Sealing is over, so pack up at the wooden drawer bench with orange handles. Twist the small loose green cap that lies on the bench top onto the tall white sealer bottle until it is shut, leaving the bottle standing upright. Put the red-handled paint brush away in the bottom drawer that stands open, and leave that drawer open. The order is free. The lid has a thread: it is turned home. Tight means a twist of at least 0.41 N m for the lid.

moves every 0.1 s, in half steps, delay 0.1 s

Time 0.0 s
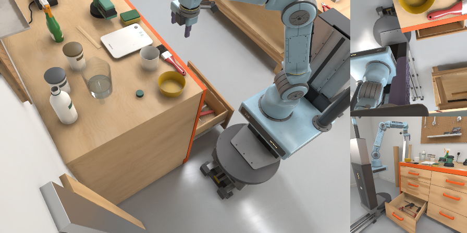C558 R518670440500600500444500583072e598628430

hold
B502500494
B508500480
B515500462
B520501448
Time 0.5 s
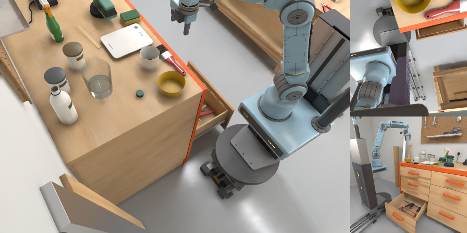C558 R516670445499600500448499585072e597628431

B522502441
B522502441
B518502450
B512502465
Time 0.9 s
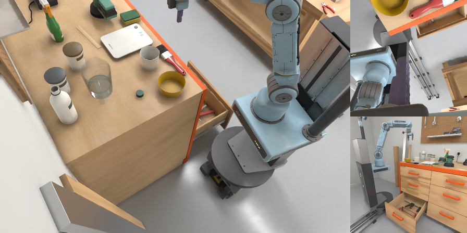C558 R511670462500600500463500593072e589628434

B506502483
hold
hold
hold
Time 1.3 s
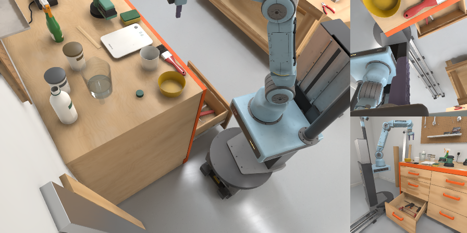C558 R510670466500600500468500595072e586628435

hold
R481506486499502507482
R460514471498504516500
R441520455497506525500
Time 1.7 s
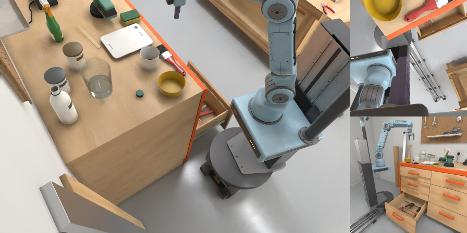C558 R508671464496600500469499595070e586628435

R429524447495506530500
R420526441493508535500
R418526440493508535500
R420524439494508535500
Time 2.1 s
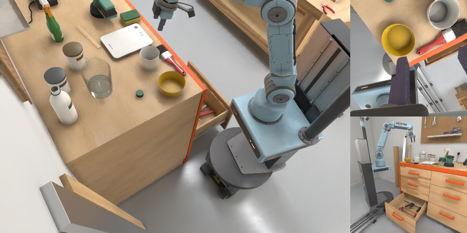C558 R492676452473596496474496597054e584628432

R417526438495508536500
R418526440493508537500
R419524442493510537500
R419524442493510537500
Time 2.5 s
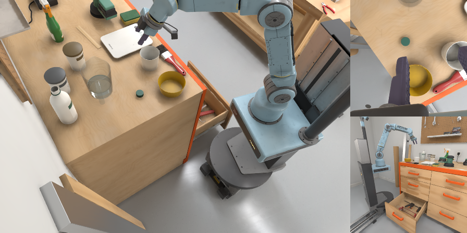C558 R474682439449586495481495598054e581629429

R420524439493508537500
R419524442494508535500
R420524439494508535500
R420524439493508537500
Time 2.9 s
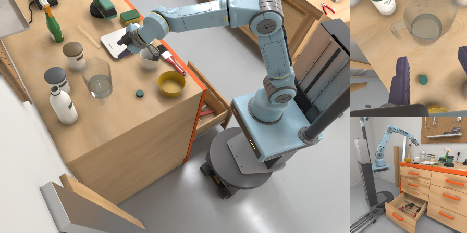C558 R456687426428569495488495599054e574633425

R420524439493508537500
R418526440494508533500
R418530440495508530500
R420534439496506527500
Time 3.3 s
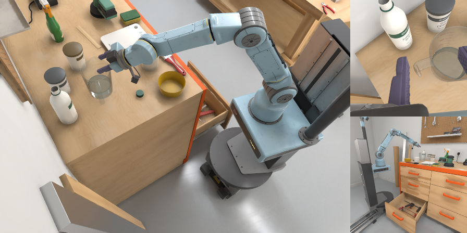C558 R439693413413549497495498600054e562640418

R420536441496506523500
R423538442498504516500
R433538447500502511500
R449532460499502507500
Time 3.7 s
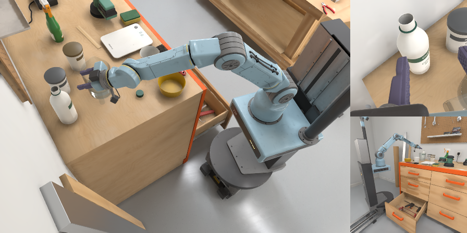C558 R422700400407536498498500600054e549654407

R465524473
R482512488
hold
hold
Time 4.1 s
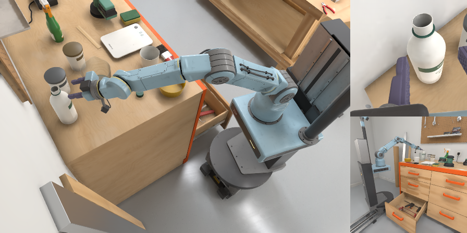C558 R416705395406534499499500600054e542665400

hold
hold
R482498503500500500489
R463496504
R454498503
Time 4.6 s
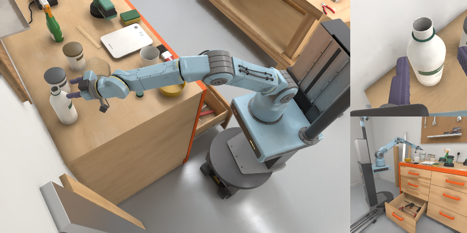C558 R413704396406534499499500600049e541666400

R456498503
R461500505501500502500
R470504506
R477504507
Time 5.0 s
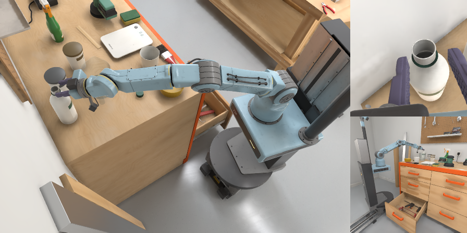C558 R404704396406534499499500600043e534678400

R480504508500500500500
R487504505
hold
hold
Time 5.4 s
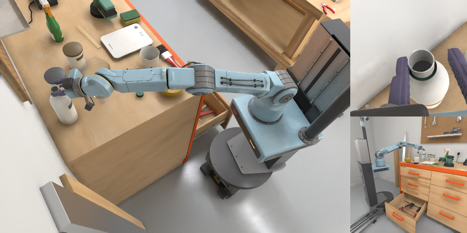C558 R401705397406534499499500600043e530685402

R500500500500500500473
hold
hold
hold
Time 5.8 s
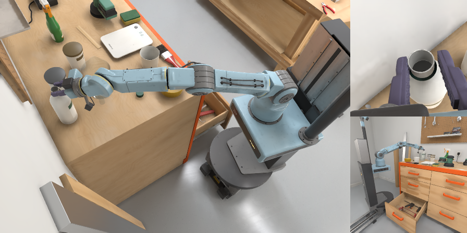C558 R401705397406534499499500600027e530685402

hold
hold
hold
hold
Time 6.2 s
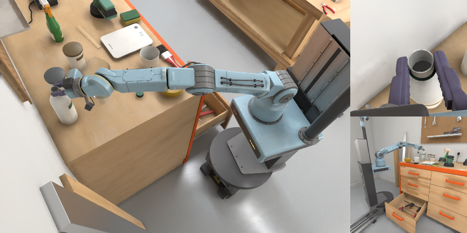C558 R401705397406534499499500600027e530685402

R500498500
R500490500
R500482500
R500476500
R501480502
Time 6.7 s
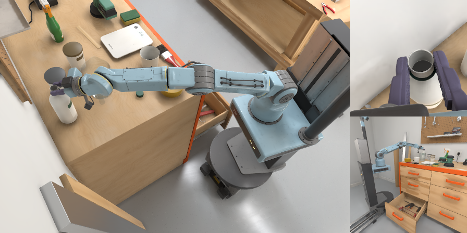C558 R401703397406535499499500600027e530685402

R500488500
R502492499
hold
hold
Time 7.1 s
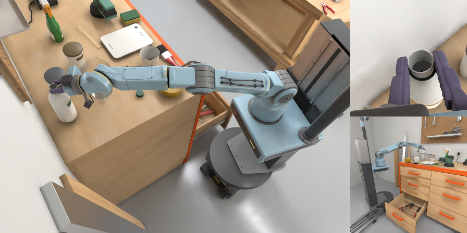C558 R401701397406534499499500600027e530684403

R522498496
R546498492
R567494484
R573498484
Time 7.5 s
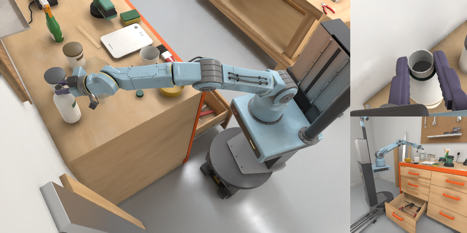C558 R407701396406534499499500600027e535676401

R579500483
R584498484
R585498487
R586498494
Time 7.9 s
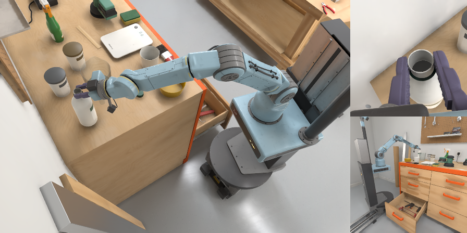C558 R425701393406534499499500600027e548658398

R583498503
R582498510e552446529
R581500519e551450536
R582500527
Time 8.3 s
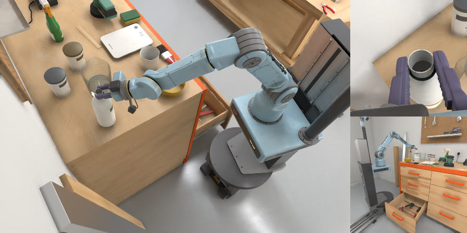C558 R443701394406534499499500600027e561645401

R579500531
R577500530
R569502528
R559504528501500502500
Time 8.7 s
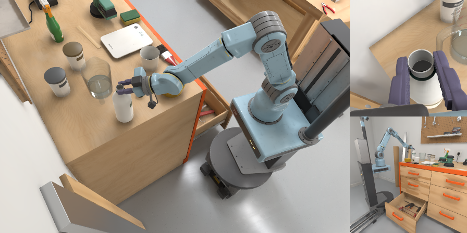C558 R461701400406534499499500600027e572636409

R540510519
R522514511
R509518505
R504518505
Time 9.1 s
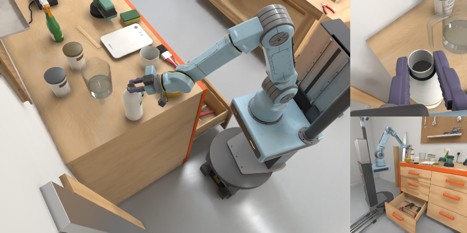C558 R468704404406534499499500600027e577632412

R503512501
R502506499
R500506500501500497500
hold
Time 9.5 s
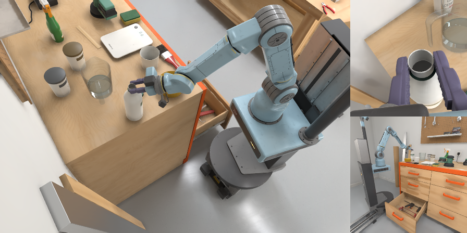C558 R469705404406533499499500600027e576633412

R500506500
R500500500500500500500
hold
hold
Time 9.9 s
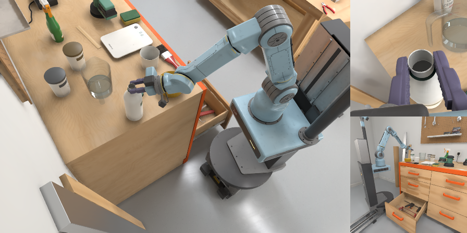C558 R469705404406533499499500600027e576633412

hold
hold
hold
hold
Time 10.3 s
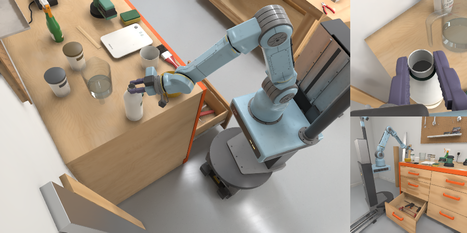C558 R469705404406533499499500600027e576633412

hold
hold
R500500500500500500514
hold
hold
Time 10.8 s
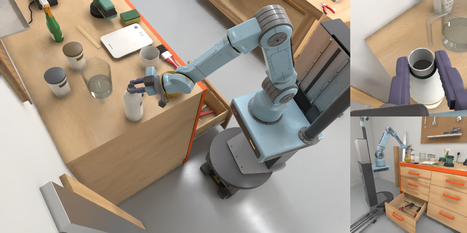C558 R469705404406533499499500600034e576633412

hold
R510498498500500500510
R528494495499500498500
R542492498500498494500
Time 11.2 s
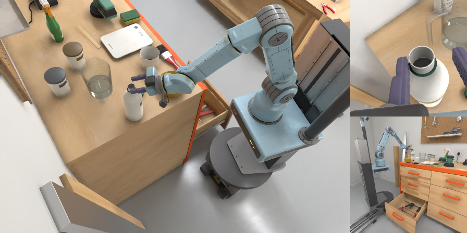C558 R470705404406534499499500600051e577633412

R545492510501496487500
R535498523502494478500
R520506533503492471500
R507512538504490468500
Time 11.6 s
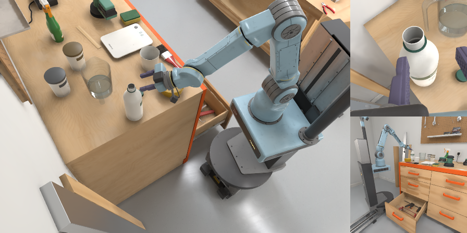C558 R479704407411545496495500600051e585629416

R502512538503490469500
R504512537503492471500
R504512533505492474500
R502512527506488476500
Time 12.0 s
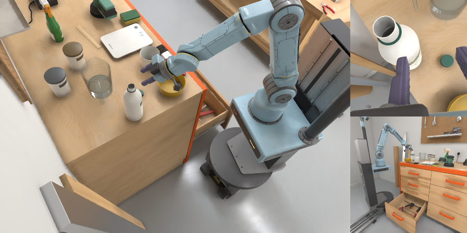C558 R479707415424564492489499599051e586628424

R500512528506486476500
R500514528507484475500
R502518527509480473500e478512530
R502520527509478473500e474514527
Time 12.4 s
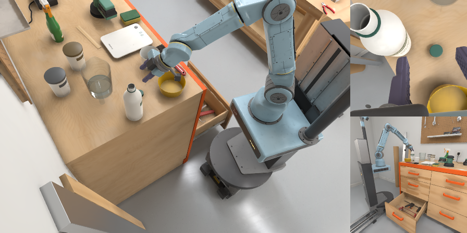C558 R480710421438578488477496597051e582629435

R503520525509476475500
R503520525510476477500
R503520523510474477500
R501520519511472478500
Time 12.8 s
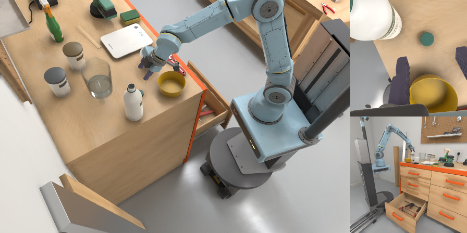C558 R480715426456589485459496591051e577632440

R501522519512472480500
R501524519512472480500
R500526517512472480500
R502530516512472482500
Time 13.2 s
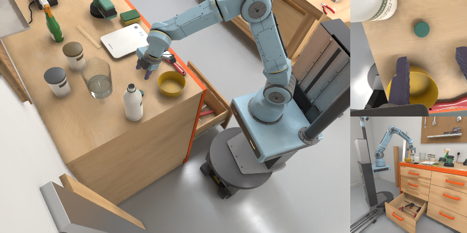C558 R481720431474595485440496580051e570637444

R501532514513472484500
R501534513511470485500
R500538511512468487500
R500542511513468488500
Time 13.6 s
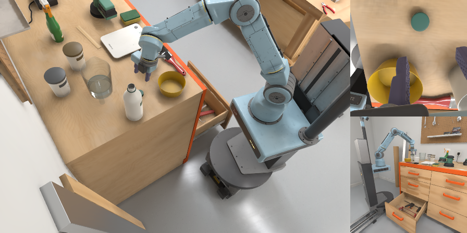C558 R481727434489599490423498564051e562642446

R500546506513470488500
R498548505512470491500
R499544503509472494500
R501534502507478495500
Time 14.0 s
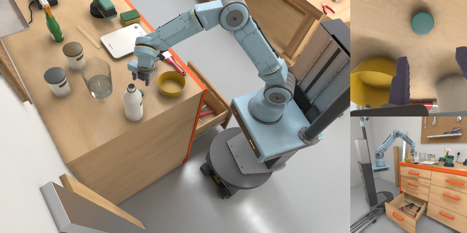C558 R481737435498600497410499544051e555648446

R500522500506486498500
hold
R500502500500498500500
hold
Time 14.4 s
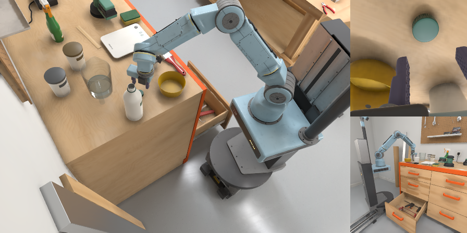C558 R481741435500600500407500536051e552651446

hold
R494518491500494500495
R490536485500488500500
R488542486500488500500
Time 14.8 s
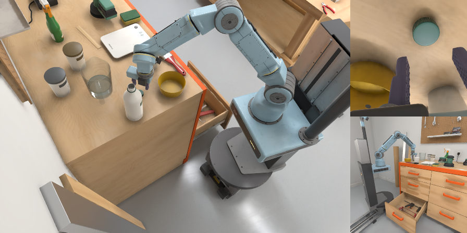C558 R480744434500600500405500533046e551652446

R491534493500492500500
R492532497
R493528499
R497516499
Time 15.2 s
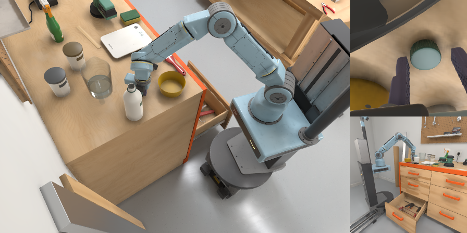C558 R478751432500600500404500528046e547656446

R498504501
hold
R500500500500500500472
hold
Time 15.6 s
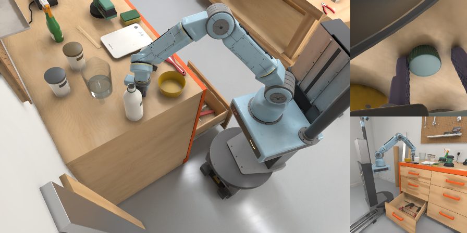C558 R478753432500600500404500528046e545658446

hold
hold
hold
hold
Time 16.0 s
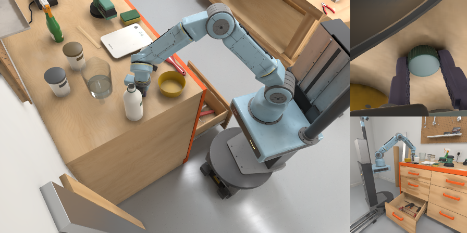C558 R478753432500600500404500528032e545658446

hold
hold
R500490500
R500476500
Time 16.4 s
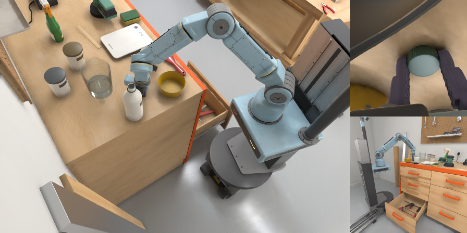C558 R478752432500600500404500528032e545658446

R500466500
R500468500
R500476500
hold
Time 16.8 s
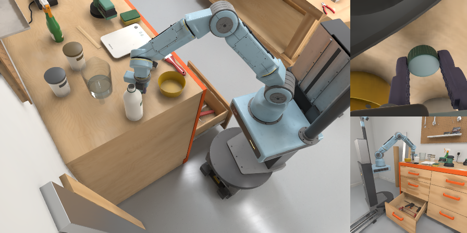C558 R478746432500600500404500528032e548655445

hold
hold
hold
R499476498500490500500
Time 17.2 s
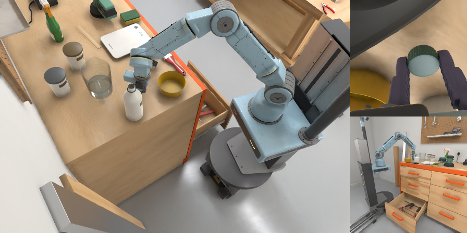C558 R478745432500600500404500528032e548654445

R500450494500482500500
R498424490500474500500
R497406486500466500500
R497398486500464500500
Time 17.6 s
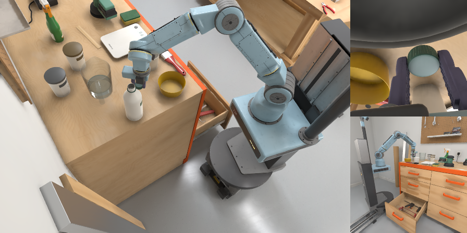C558 R477733431500600500401500512032e551651445

R497396488500464500500
R497402486500464500500
R497404482500462500500
R495422476500462500500
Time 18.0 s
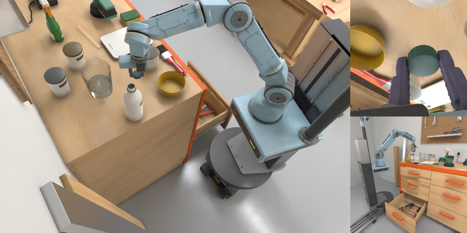C558 R477710428499600500401499484032e556646442

R493442473499464498500
R492462464499464498500
R491480456500464500500
R490494452500464500500
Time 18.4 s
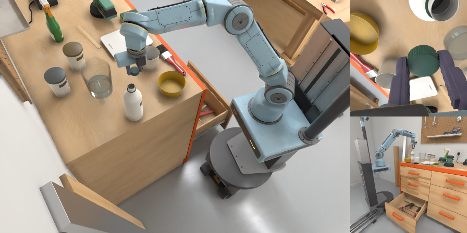C558 R475698421500600500410500457032e556646439

R488504453500468500500e480516487
R490508463500474500500
R494508474500482500500
R499504486500492500500
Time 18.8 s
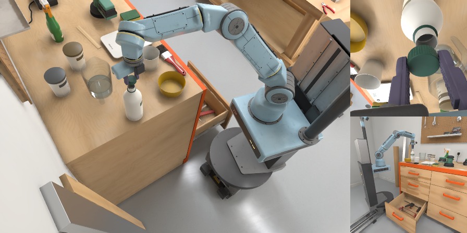C558 R473699412500600500421500438032e552649435

hold
R500500500
hold
R500502500
R500504500
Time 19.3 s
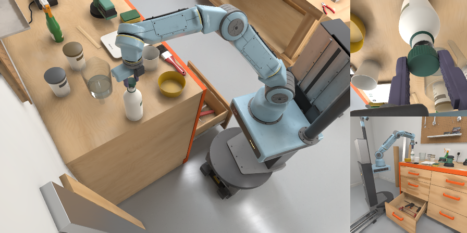C558 R473699410500600500423500437032e551649435

R497508499
R497512497
R497512497
R499510498
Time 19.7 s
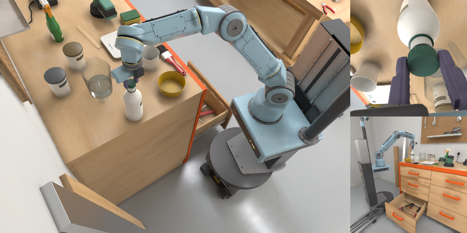C558 R473701410500600500422500437032e551650435

R500510500
R501512502
R500512500
R500510500
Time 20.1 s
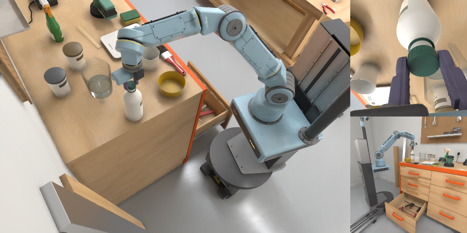C558 R473704410500600500423500437032e550650435

R500510500
R500512500
R500512500
R500500500
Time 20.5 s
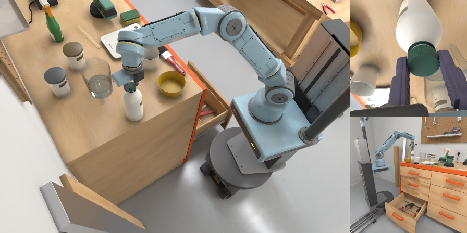C558 R473706410500600500422500437032e550650435

hold
hold
hold
hold
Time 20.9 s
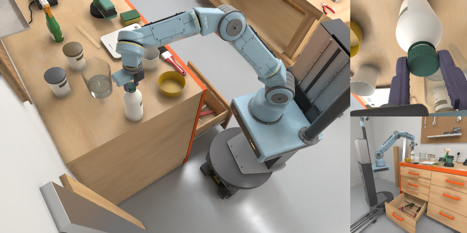C558 R473706410500600500422500437032e550650435

hold
R500504500500508500500
R501508497500520500500
R503510497500534500500
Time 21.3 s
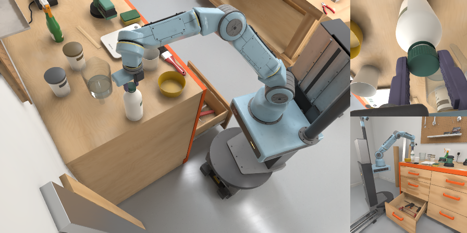C558 R473706410500600500420500440032e550650435

R502514495500544500500
R501514493500556500500
R501514491501566497500
R500514489501572497500
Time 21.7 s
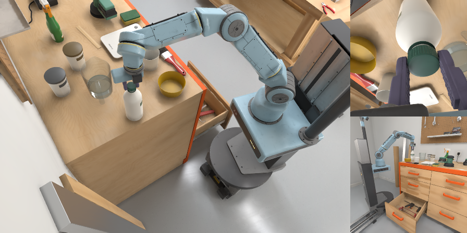C558 R473706409499600500404499473032e551649434

R500514489500572500500
R500514489499572498500
R498514490499570498500
R496514491501572497500
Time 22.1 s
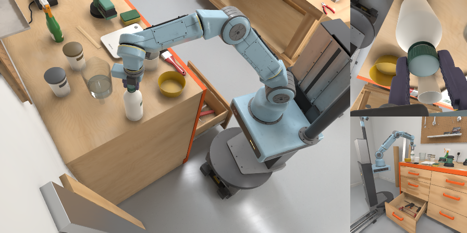C558 R473706406499600500403499526032e552648430

R496514489499572498500
R494514491499572498500
R494516491499572498500
R493516492499572498500
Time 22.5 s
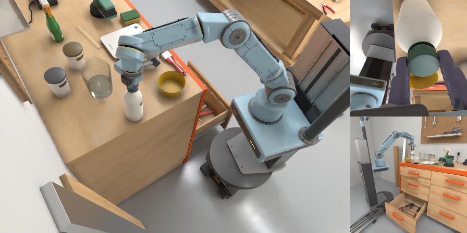C558 R473706405499600500430499571032e552648426

R491516493499570498500e489512489
R489516494499570496500e487512490
R490516496499572496500e488512487
R490516496499572498500e490510487
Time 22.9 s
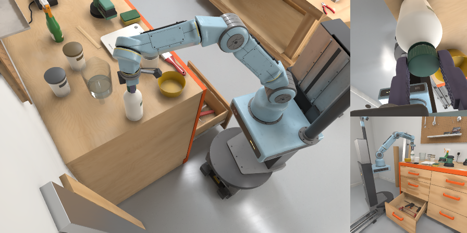C558 R471706403499600500476499597032e551650422

R490516497499572498500
R490516497499572498500
R489516500499572498500
R490516502497572499500
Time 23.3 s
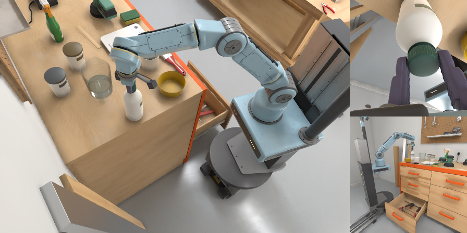C558 R469706403499600501528499596032e549651419

R490516502497572499500
R491516504499572498500
R491516504499572498500
R491516506497570499500
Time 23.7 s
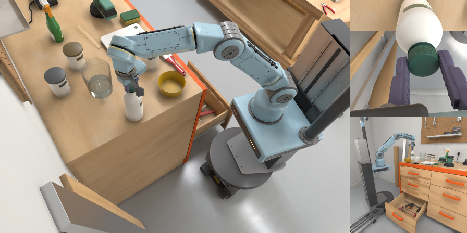C558 R467706404499600501574500568032e548653416

R493516505497570499500
R494516507499572498500
R496516506500572500500
R496516506498570501500
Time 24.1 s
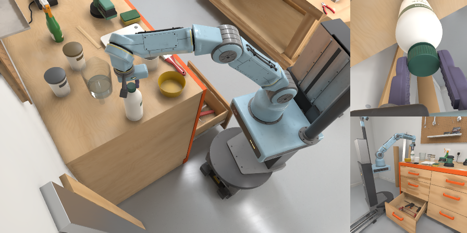C558 R466706406500600501598500521032e547655414

R497516508498572501500
R499516507500572500500
R500516506500570500500
R500516504500560500500
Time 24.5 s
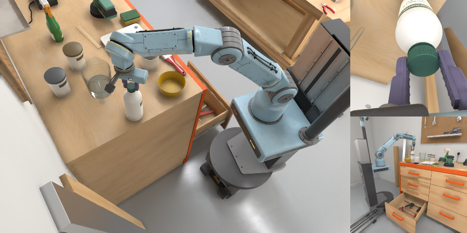C558 R466706408500600501595500469032e547655412

R500516504500552500500
R499516503500540500500
R500516504500528500500e501500502
R499516503500516500500e501500504
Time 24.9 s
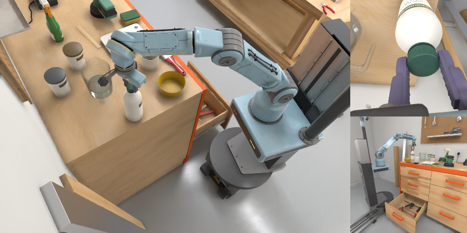C558 R466706409500600500579500439032e548654411

hold
hold
R499508498
R500502500502502499510
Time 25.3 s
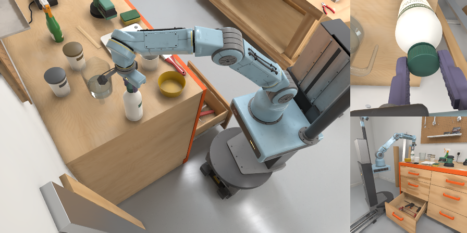C558 R466706410500600500576500435032e548654411

R500500500500500500507
R500500500500500500500
R500500500
R499498498
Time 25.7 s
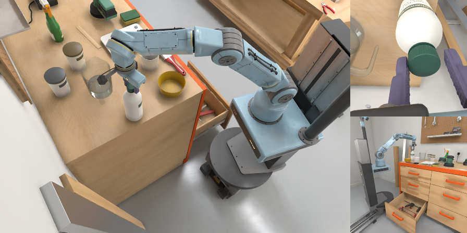C558 R466706410500600500576500435039e548654411

R498484501
R499472503
R504478499
R509494496
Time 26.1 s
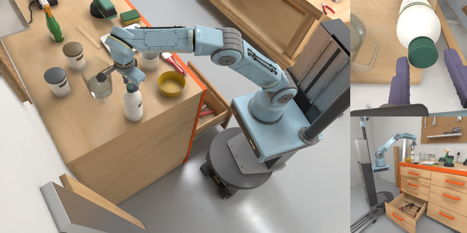C558 R466702410500600500576500435039e548654412

R507500495
hold
R500500500
R500500500500500500485
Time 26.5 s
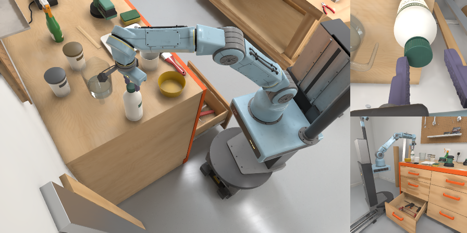C558 R467702409500600500576500435039e549653411

R500500500
hold
hold
hold
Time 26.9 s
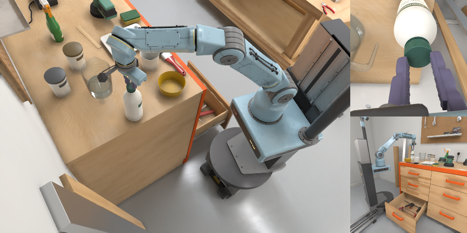C558 R467702409500600500576500435024e549653411

R500504500
R500510500
R500516500
R499522498
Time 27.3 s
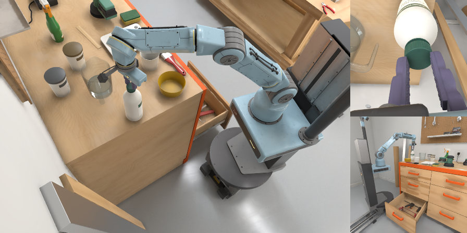C558 R467703409500600500576500435024e549653411

R497530499
R496538500
hold
hold
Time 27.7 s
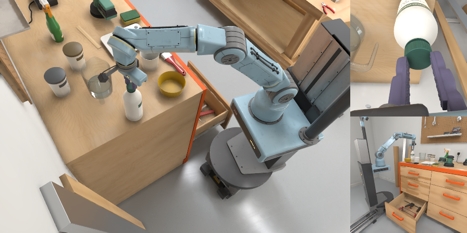C558 R467703409499600499576500435024e549653411

R495554498501504497500
R495564498501508497500
R494568500503516497500
R494568500503522497500
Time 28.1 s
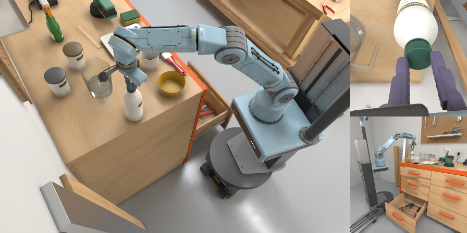C558 R467703409498600499573501432024e549653411

R496568500502524495500
R496568500502524495500
R496568500503526497500
R496568500503526497500
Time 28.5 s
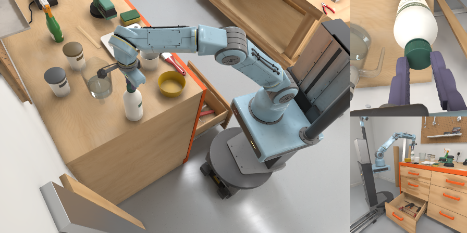C558 R468703410498600499561500421024e549653410

R496568500502526495500
R496568500502526495500
R496568500502526495500
R495568498502526495500
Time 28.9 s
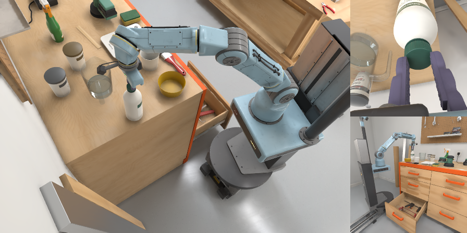C558 R468703410498600499547500412024e550652409

hold
R492568497502508495500
hold
hold
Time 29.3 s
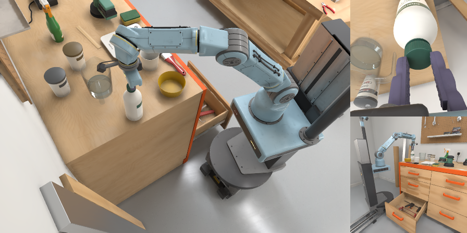C558 R468703410498600499540500408024e550653409

R495542498
R497516499
R505476507501498497500
R514440518502488499520
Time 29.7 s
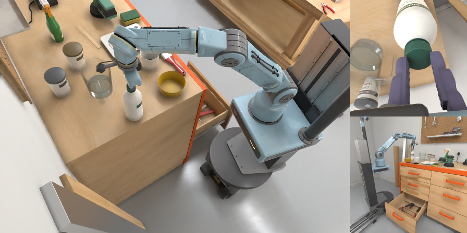C558 R469703410500600499540499408024e550653409

R534438542501470502500
R547472559501454502500
R554492569500446500500
R554500569500446500500
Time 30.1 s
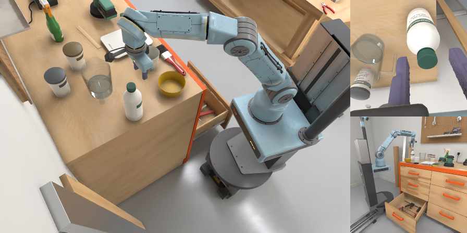C558 R476693420499600500562501422044e557646414

R554506571500444500500
R557510572500444500500
R557516572499444498500
R557522572499444498500
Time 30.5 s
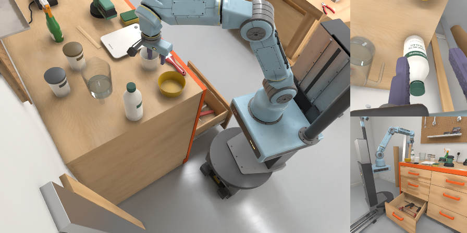C558 R489694436499600500589501455044e568636422

R556528575500444500500
R558534574500444500500
R558544576502446499500
R558552574502446499500
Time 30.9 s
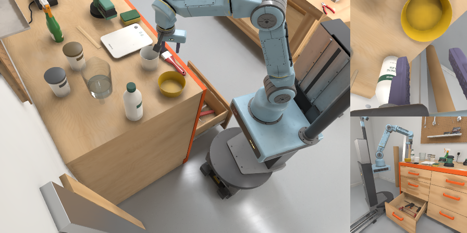C558 R501701452500600500600500496044e577631430

R553564567500446500500
R545574558500448500500
R535588544500452500500
R523596532500458500500e477514533
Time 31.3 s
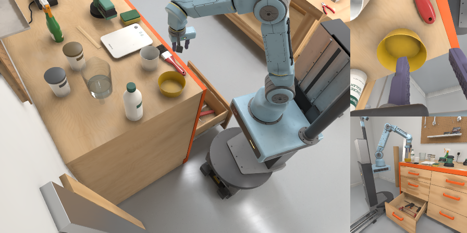C558 R512716467500600500594500535044e580630436

R513600516500464500500
R506596509500470500500
R503576501502480499500
R500552500502488499500
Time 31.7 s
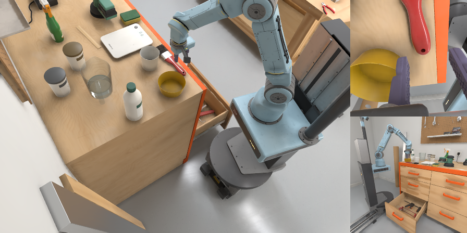C558 R514737470500600500581500558044e574634442

R500526500500494500500
R500508500500498500500
hold
hold
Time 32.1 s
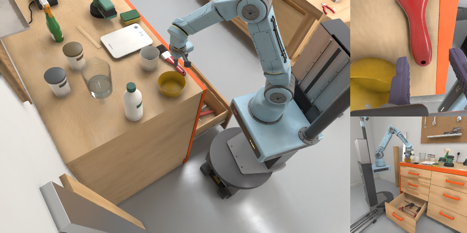C558 R514742470500600500579500562044e570637444

R496516510500504500496
R490532517500506500500
R490538517
R495536509500502500500
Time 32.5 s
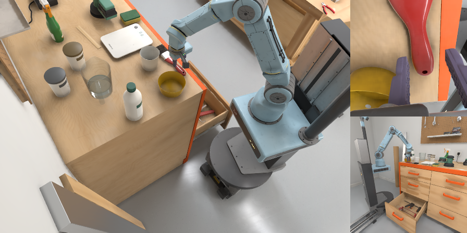C558 R513746472500600500580500560040e567639445

R500530504
R501526502
hold
R500504500
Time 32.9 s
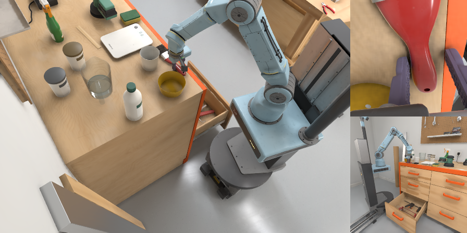C558 R513753473500600500581500559040e563642447

hold
R500500500500502500468
hold
hold
hold
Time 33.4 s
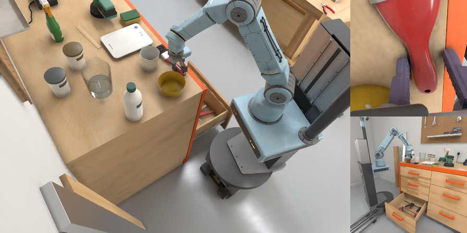C558 R513753473500600500581500559034e563642447

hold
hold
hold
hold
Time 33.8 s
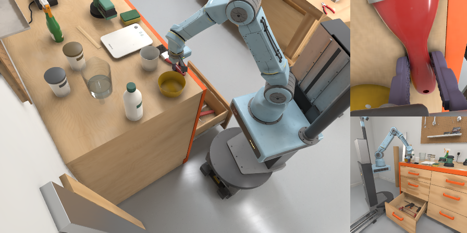C558 R513753473500600500581500559025e563642447

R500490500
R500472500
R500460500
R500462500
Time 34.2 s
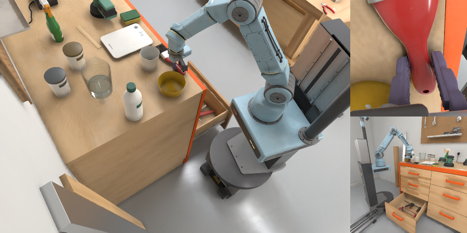C558 R513750473500600500581500559025e564641447

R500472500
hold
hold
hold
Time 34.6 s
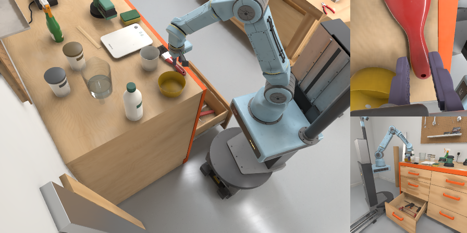C558 R513744473500600500581500559017e567638445

hold
hold
R500500500500500500534
hold
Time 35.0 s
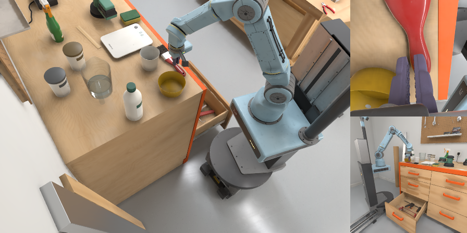C558 R513744473500600500581500559007e567638445

hold
hold
hold
hold
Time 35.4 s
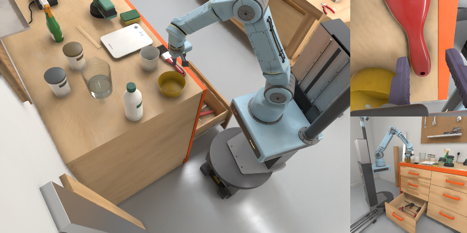C558 R513744473500600500581500559040e567638445

hold
R499508498500498500500
R497522493500496500500
R497530493
R499528496
R502524499
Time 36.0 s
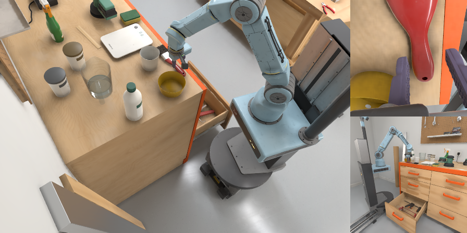C558 R512748472500600500580500560040e565640446

R503522501
R501516502
hold
hold
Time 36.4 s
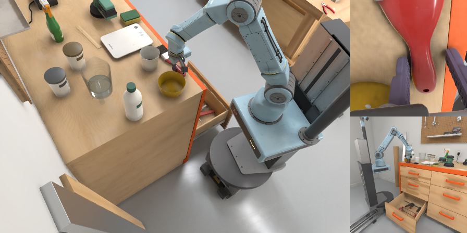C558 R513753472500600500580500560040e563642447

R502500499500500500468
hold
hold
hold
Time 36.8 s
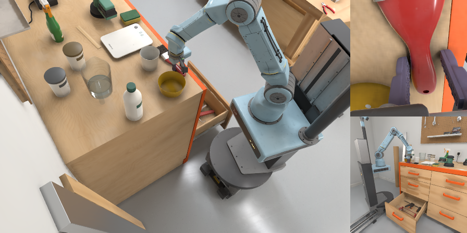C558 R513753472500600500580500560029e563642447

hold
hold
hold
hold
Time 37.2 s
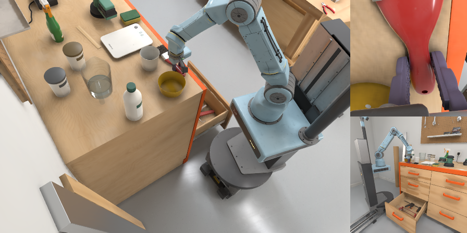C558 R513753472500600500580500560025e563642447

R500496500
R500478500
R500462500
R500460500
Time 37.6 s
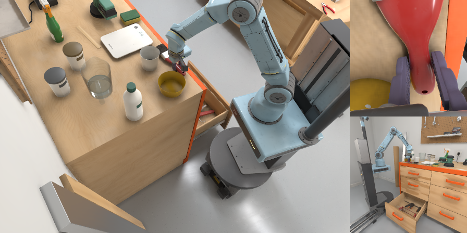C558 R513750472500600500580500560025e564641446

R498466501
R498482501
R500494500
hold
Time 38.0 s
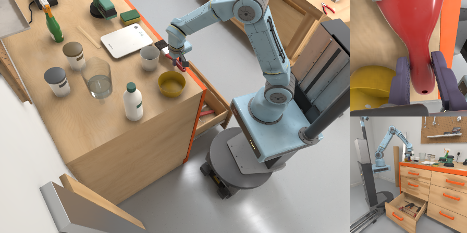C558 R513744472500600500580500560025e567638445

hold
R517500517
R535498533
R551496553
R563496565
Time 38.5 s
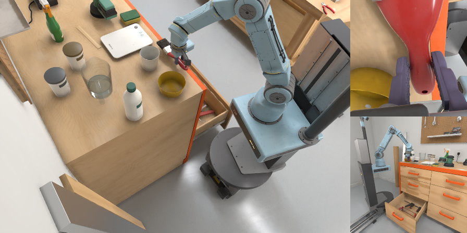C558 R517744476500600500580500560025e569637446

R569494571
R572494572
R572498572
R572502572
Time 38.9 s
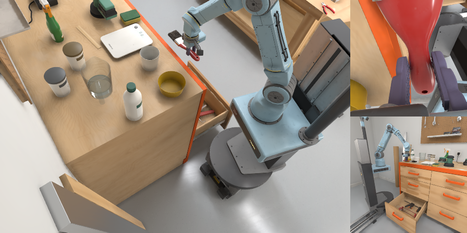C558 R531743491500600500580500560025e577635453

R572512572
R568526572499500498500
R559544567499500496500
R552560559498502494500
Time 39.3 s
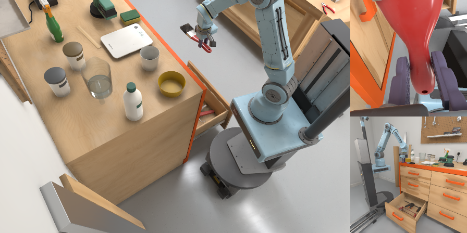C558 R547746506501600499580500560025e581636462

R541578548495502493500
R531586539495502493500
R522594532497502493500
R515596526497502493500
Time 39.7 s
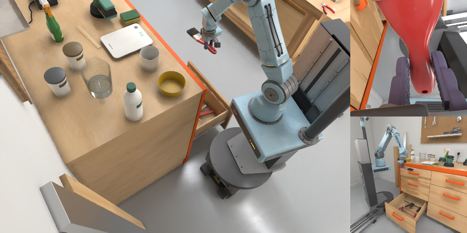C558 R556762518506600496580498559025e577646476

R514598525495502493500
R513596523495502493500
R513598523495502493500
R512598523497500493500
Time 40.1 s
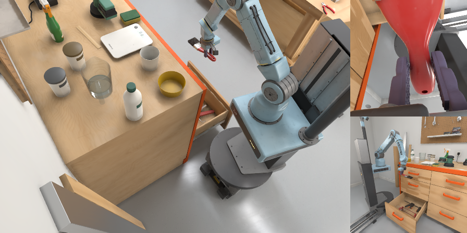C558 R560783523511599492581496558025e569662490

R514596525497500493500
R514596525495502493500
R513594523495502493500
R512584519497502493500
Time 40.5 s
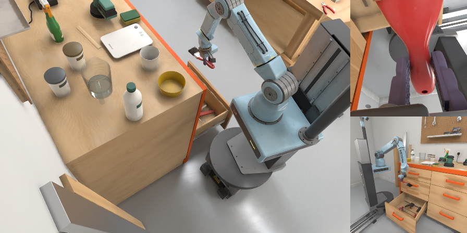C558 R563805528517598488581493558025e564681501

R509564516498502494500
R507546512
R505522507
R501506502500500500500
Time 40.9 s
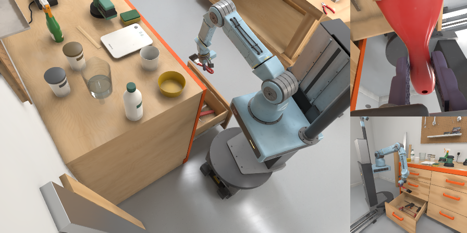C558 R565820532521597485581491557025e562696506

hold
hold
R500500500
R500506500e505504502
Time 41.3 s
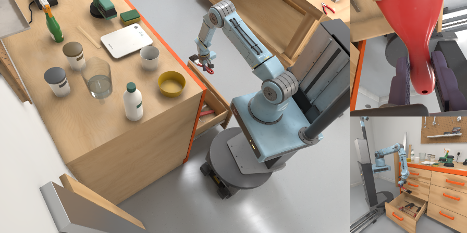C558 R565821532521597485581492557025e562697506

R500516500e505516502
R500526500e503526501
R499538498e500538500
R500548500e498548501
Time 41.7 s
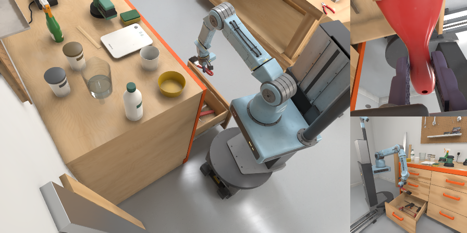C558 R565825532521597485581492557025e563701507

R500556500e499556503
R498550501e499550503
R500542500e500542500
R500538500e499538498
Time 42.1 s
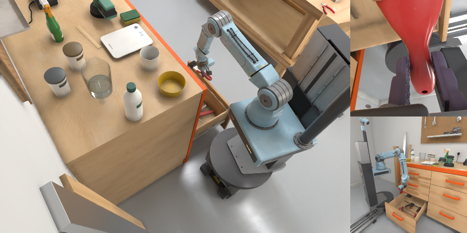C558 R565837532521597485581492557025e563712507

R500540500e500540500
R500538500e500538500
R500540500e500540500
R500540500e500540500
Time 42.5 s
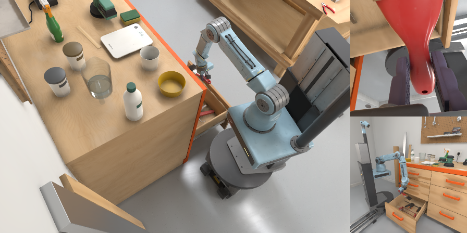C558 R565846532521597485581492557025e563721507

R500540500e500540500
R500538500e500540500
R500538500e500540500
R500540500e500540500
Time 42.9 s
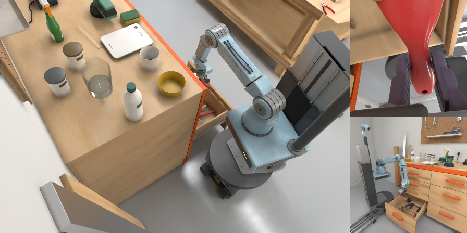C558 R565854532521597485581492557025e563729507

R500540500e500540500
R500538500e500540500
R500536500e499536498
R500528500e501530497
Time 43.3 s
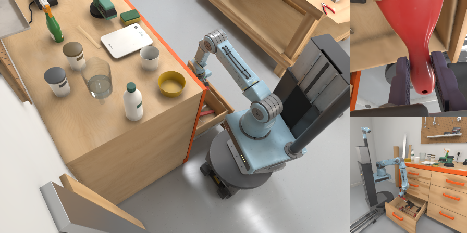C558 R565863532521597485581492557025e563738507

R500514500
R500504500
hold
hold
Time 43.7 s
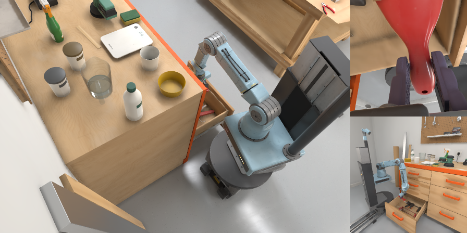C558 R565866532521597485581492557025e563742507

hold
R497520508505500502500
R496544517509498505500
R493568525512498508500
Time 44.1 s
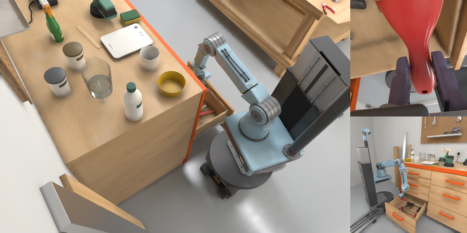C558 R564869533520597487581491557025e563743507

R490580530515500511500
R489590532515500511500
R492592533515498511500
R492596529514498509500
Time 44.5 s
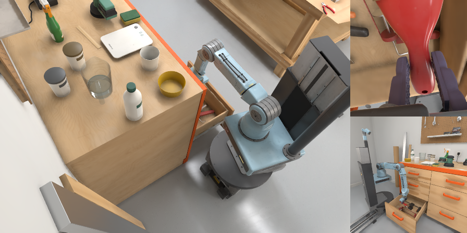C558 R562887540513599497581492557025e564758511

R493594526512500508500
R494596522509500505500
R495596519506500504500
R495594515
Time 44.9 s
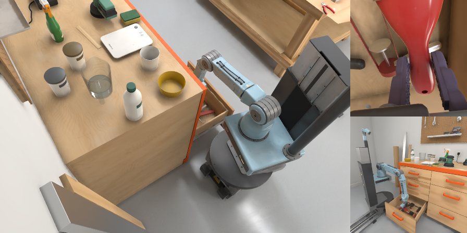C558 R561908545508600504581491558025e566779512

R499590513
R497576510
R497562508
R499548507502500499500
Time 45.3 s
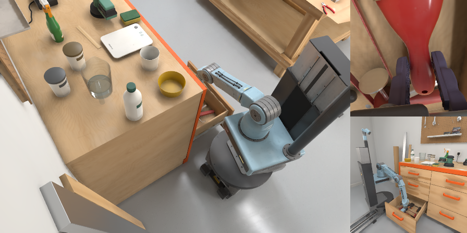C558 R560926547507600504581492558025e570801509

R500536504
R499526503
R500520500
R500512500
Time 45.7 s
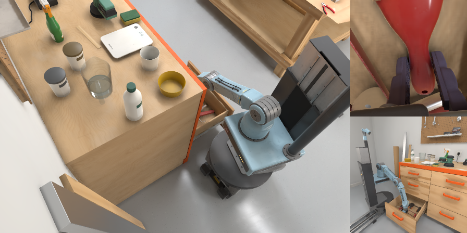C558 R560933548508600505581491558025e573813505

hold
hold
R500500500
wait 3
R500500500500500500516
hold
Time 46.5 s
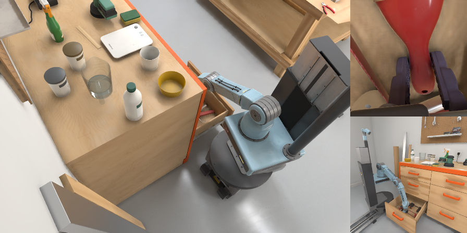C558 R560934548507600505581491558025e573814504

hold
hold
hold
R497500499
R497498497
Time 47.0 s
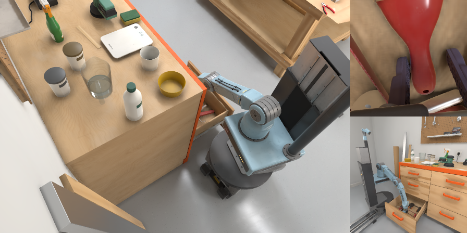C558 R560934548507600505581491558041e573814504

R497482499
R497460499
R499434498
R501416493497500499500
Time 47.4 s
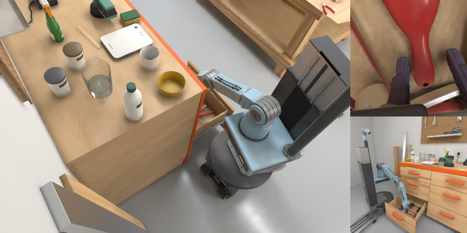C558 R559929548507600505581491558041e571808506

R503402490494500496500
R505402485491500495500
R507398480491502493500
R508400477488502492500
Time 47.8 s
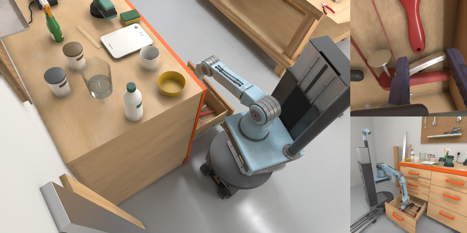C558 R560910546509600502581491558041e566785511

R509404479488500492500
R510410481491500493500
R507428484491500495500
R504448490494500496500
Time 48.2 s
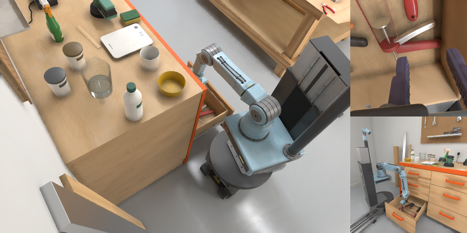C558 R562889541514599495581491557041e563764511

R504474494497500497500
hold
hold
hold
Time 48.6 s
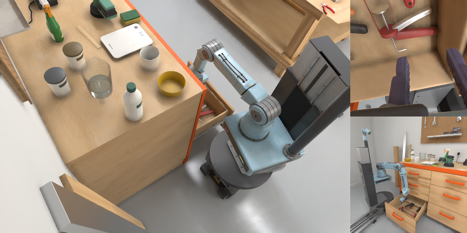C558 R562882540516598493581491558041e563757510

hold
hold
hold
hold
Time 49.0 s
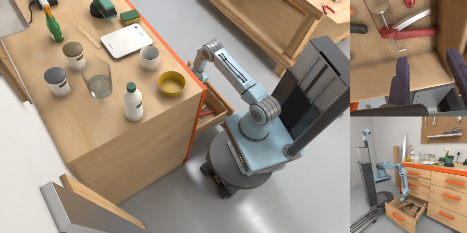C558 R563882540516598492581491558041e563757510

hold
hold
hold
hold
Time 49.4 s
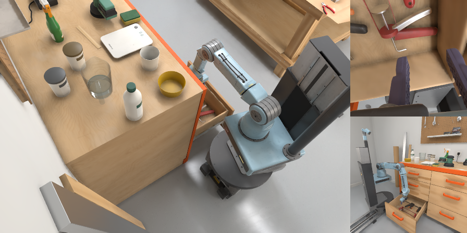C558 R563882540516598492581491558041e563757510

done
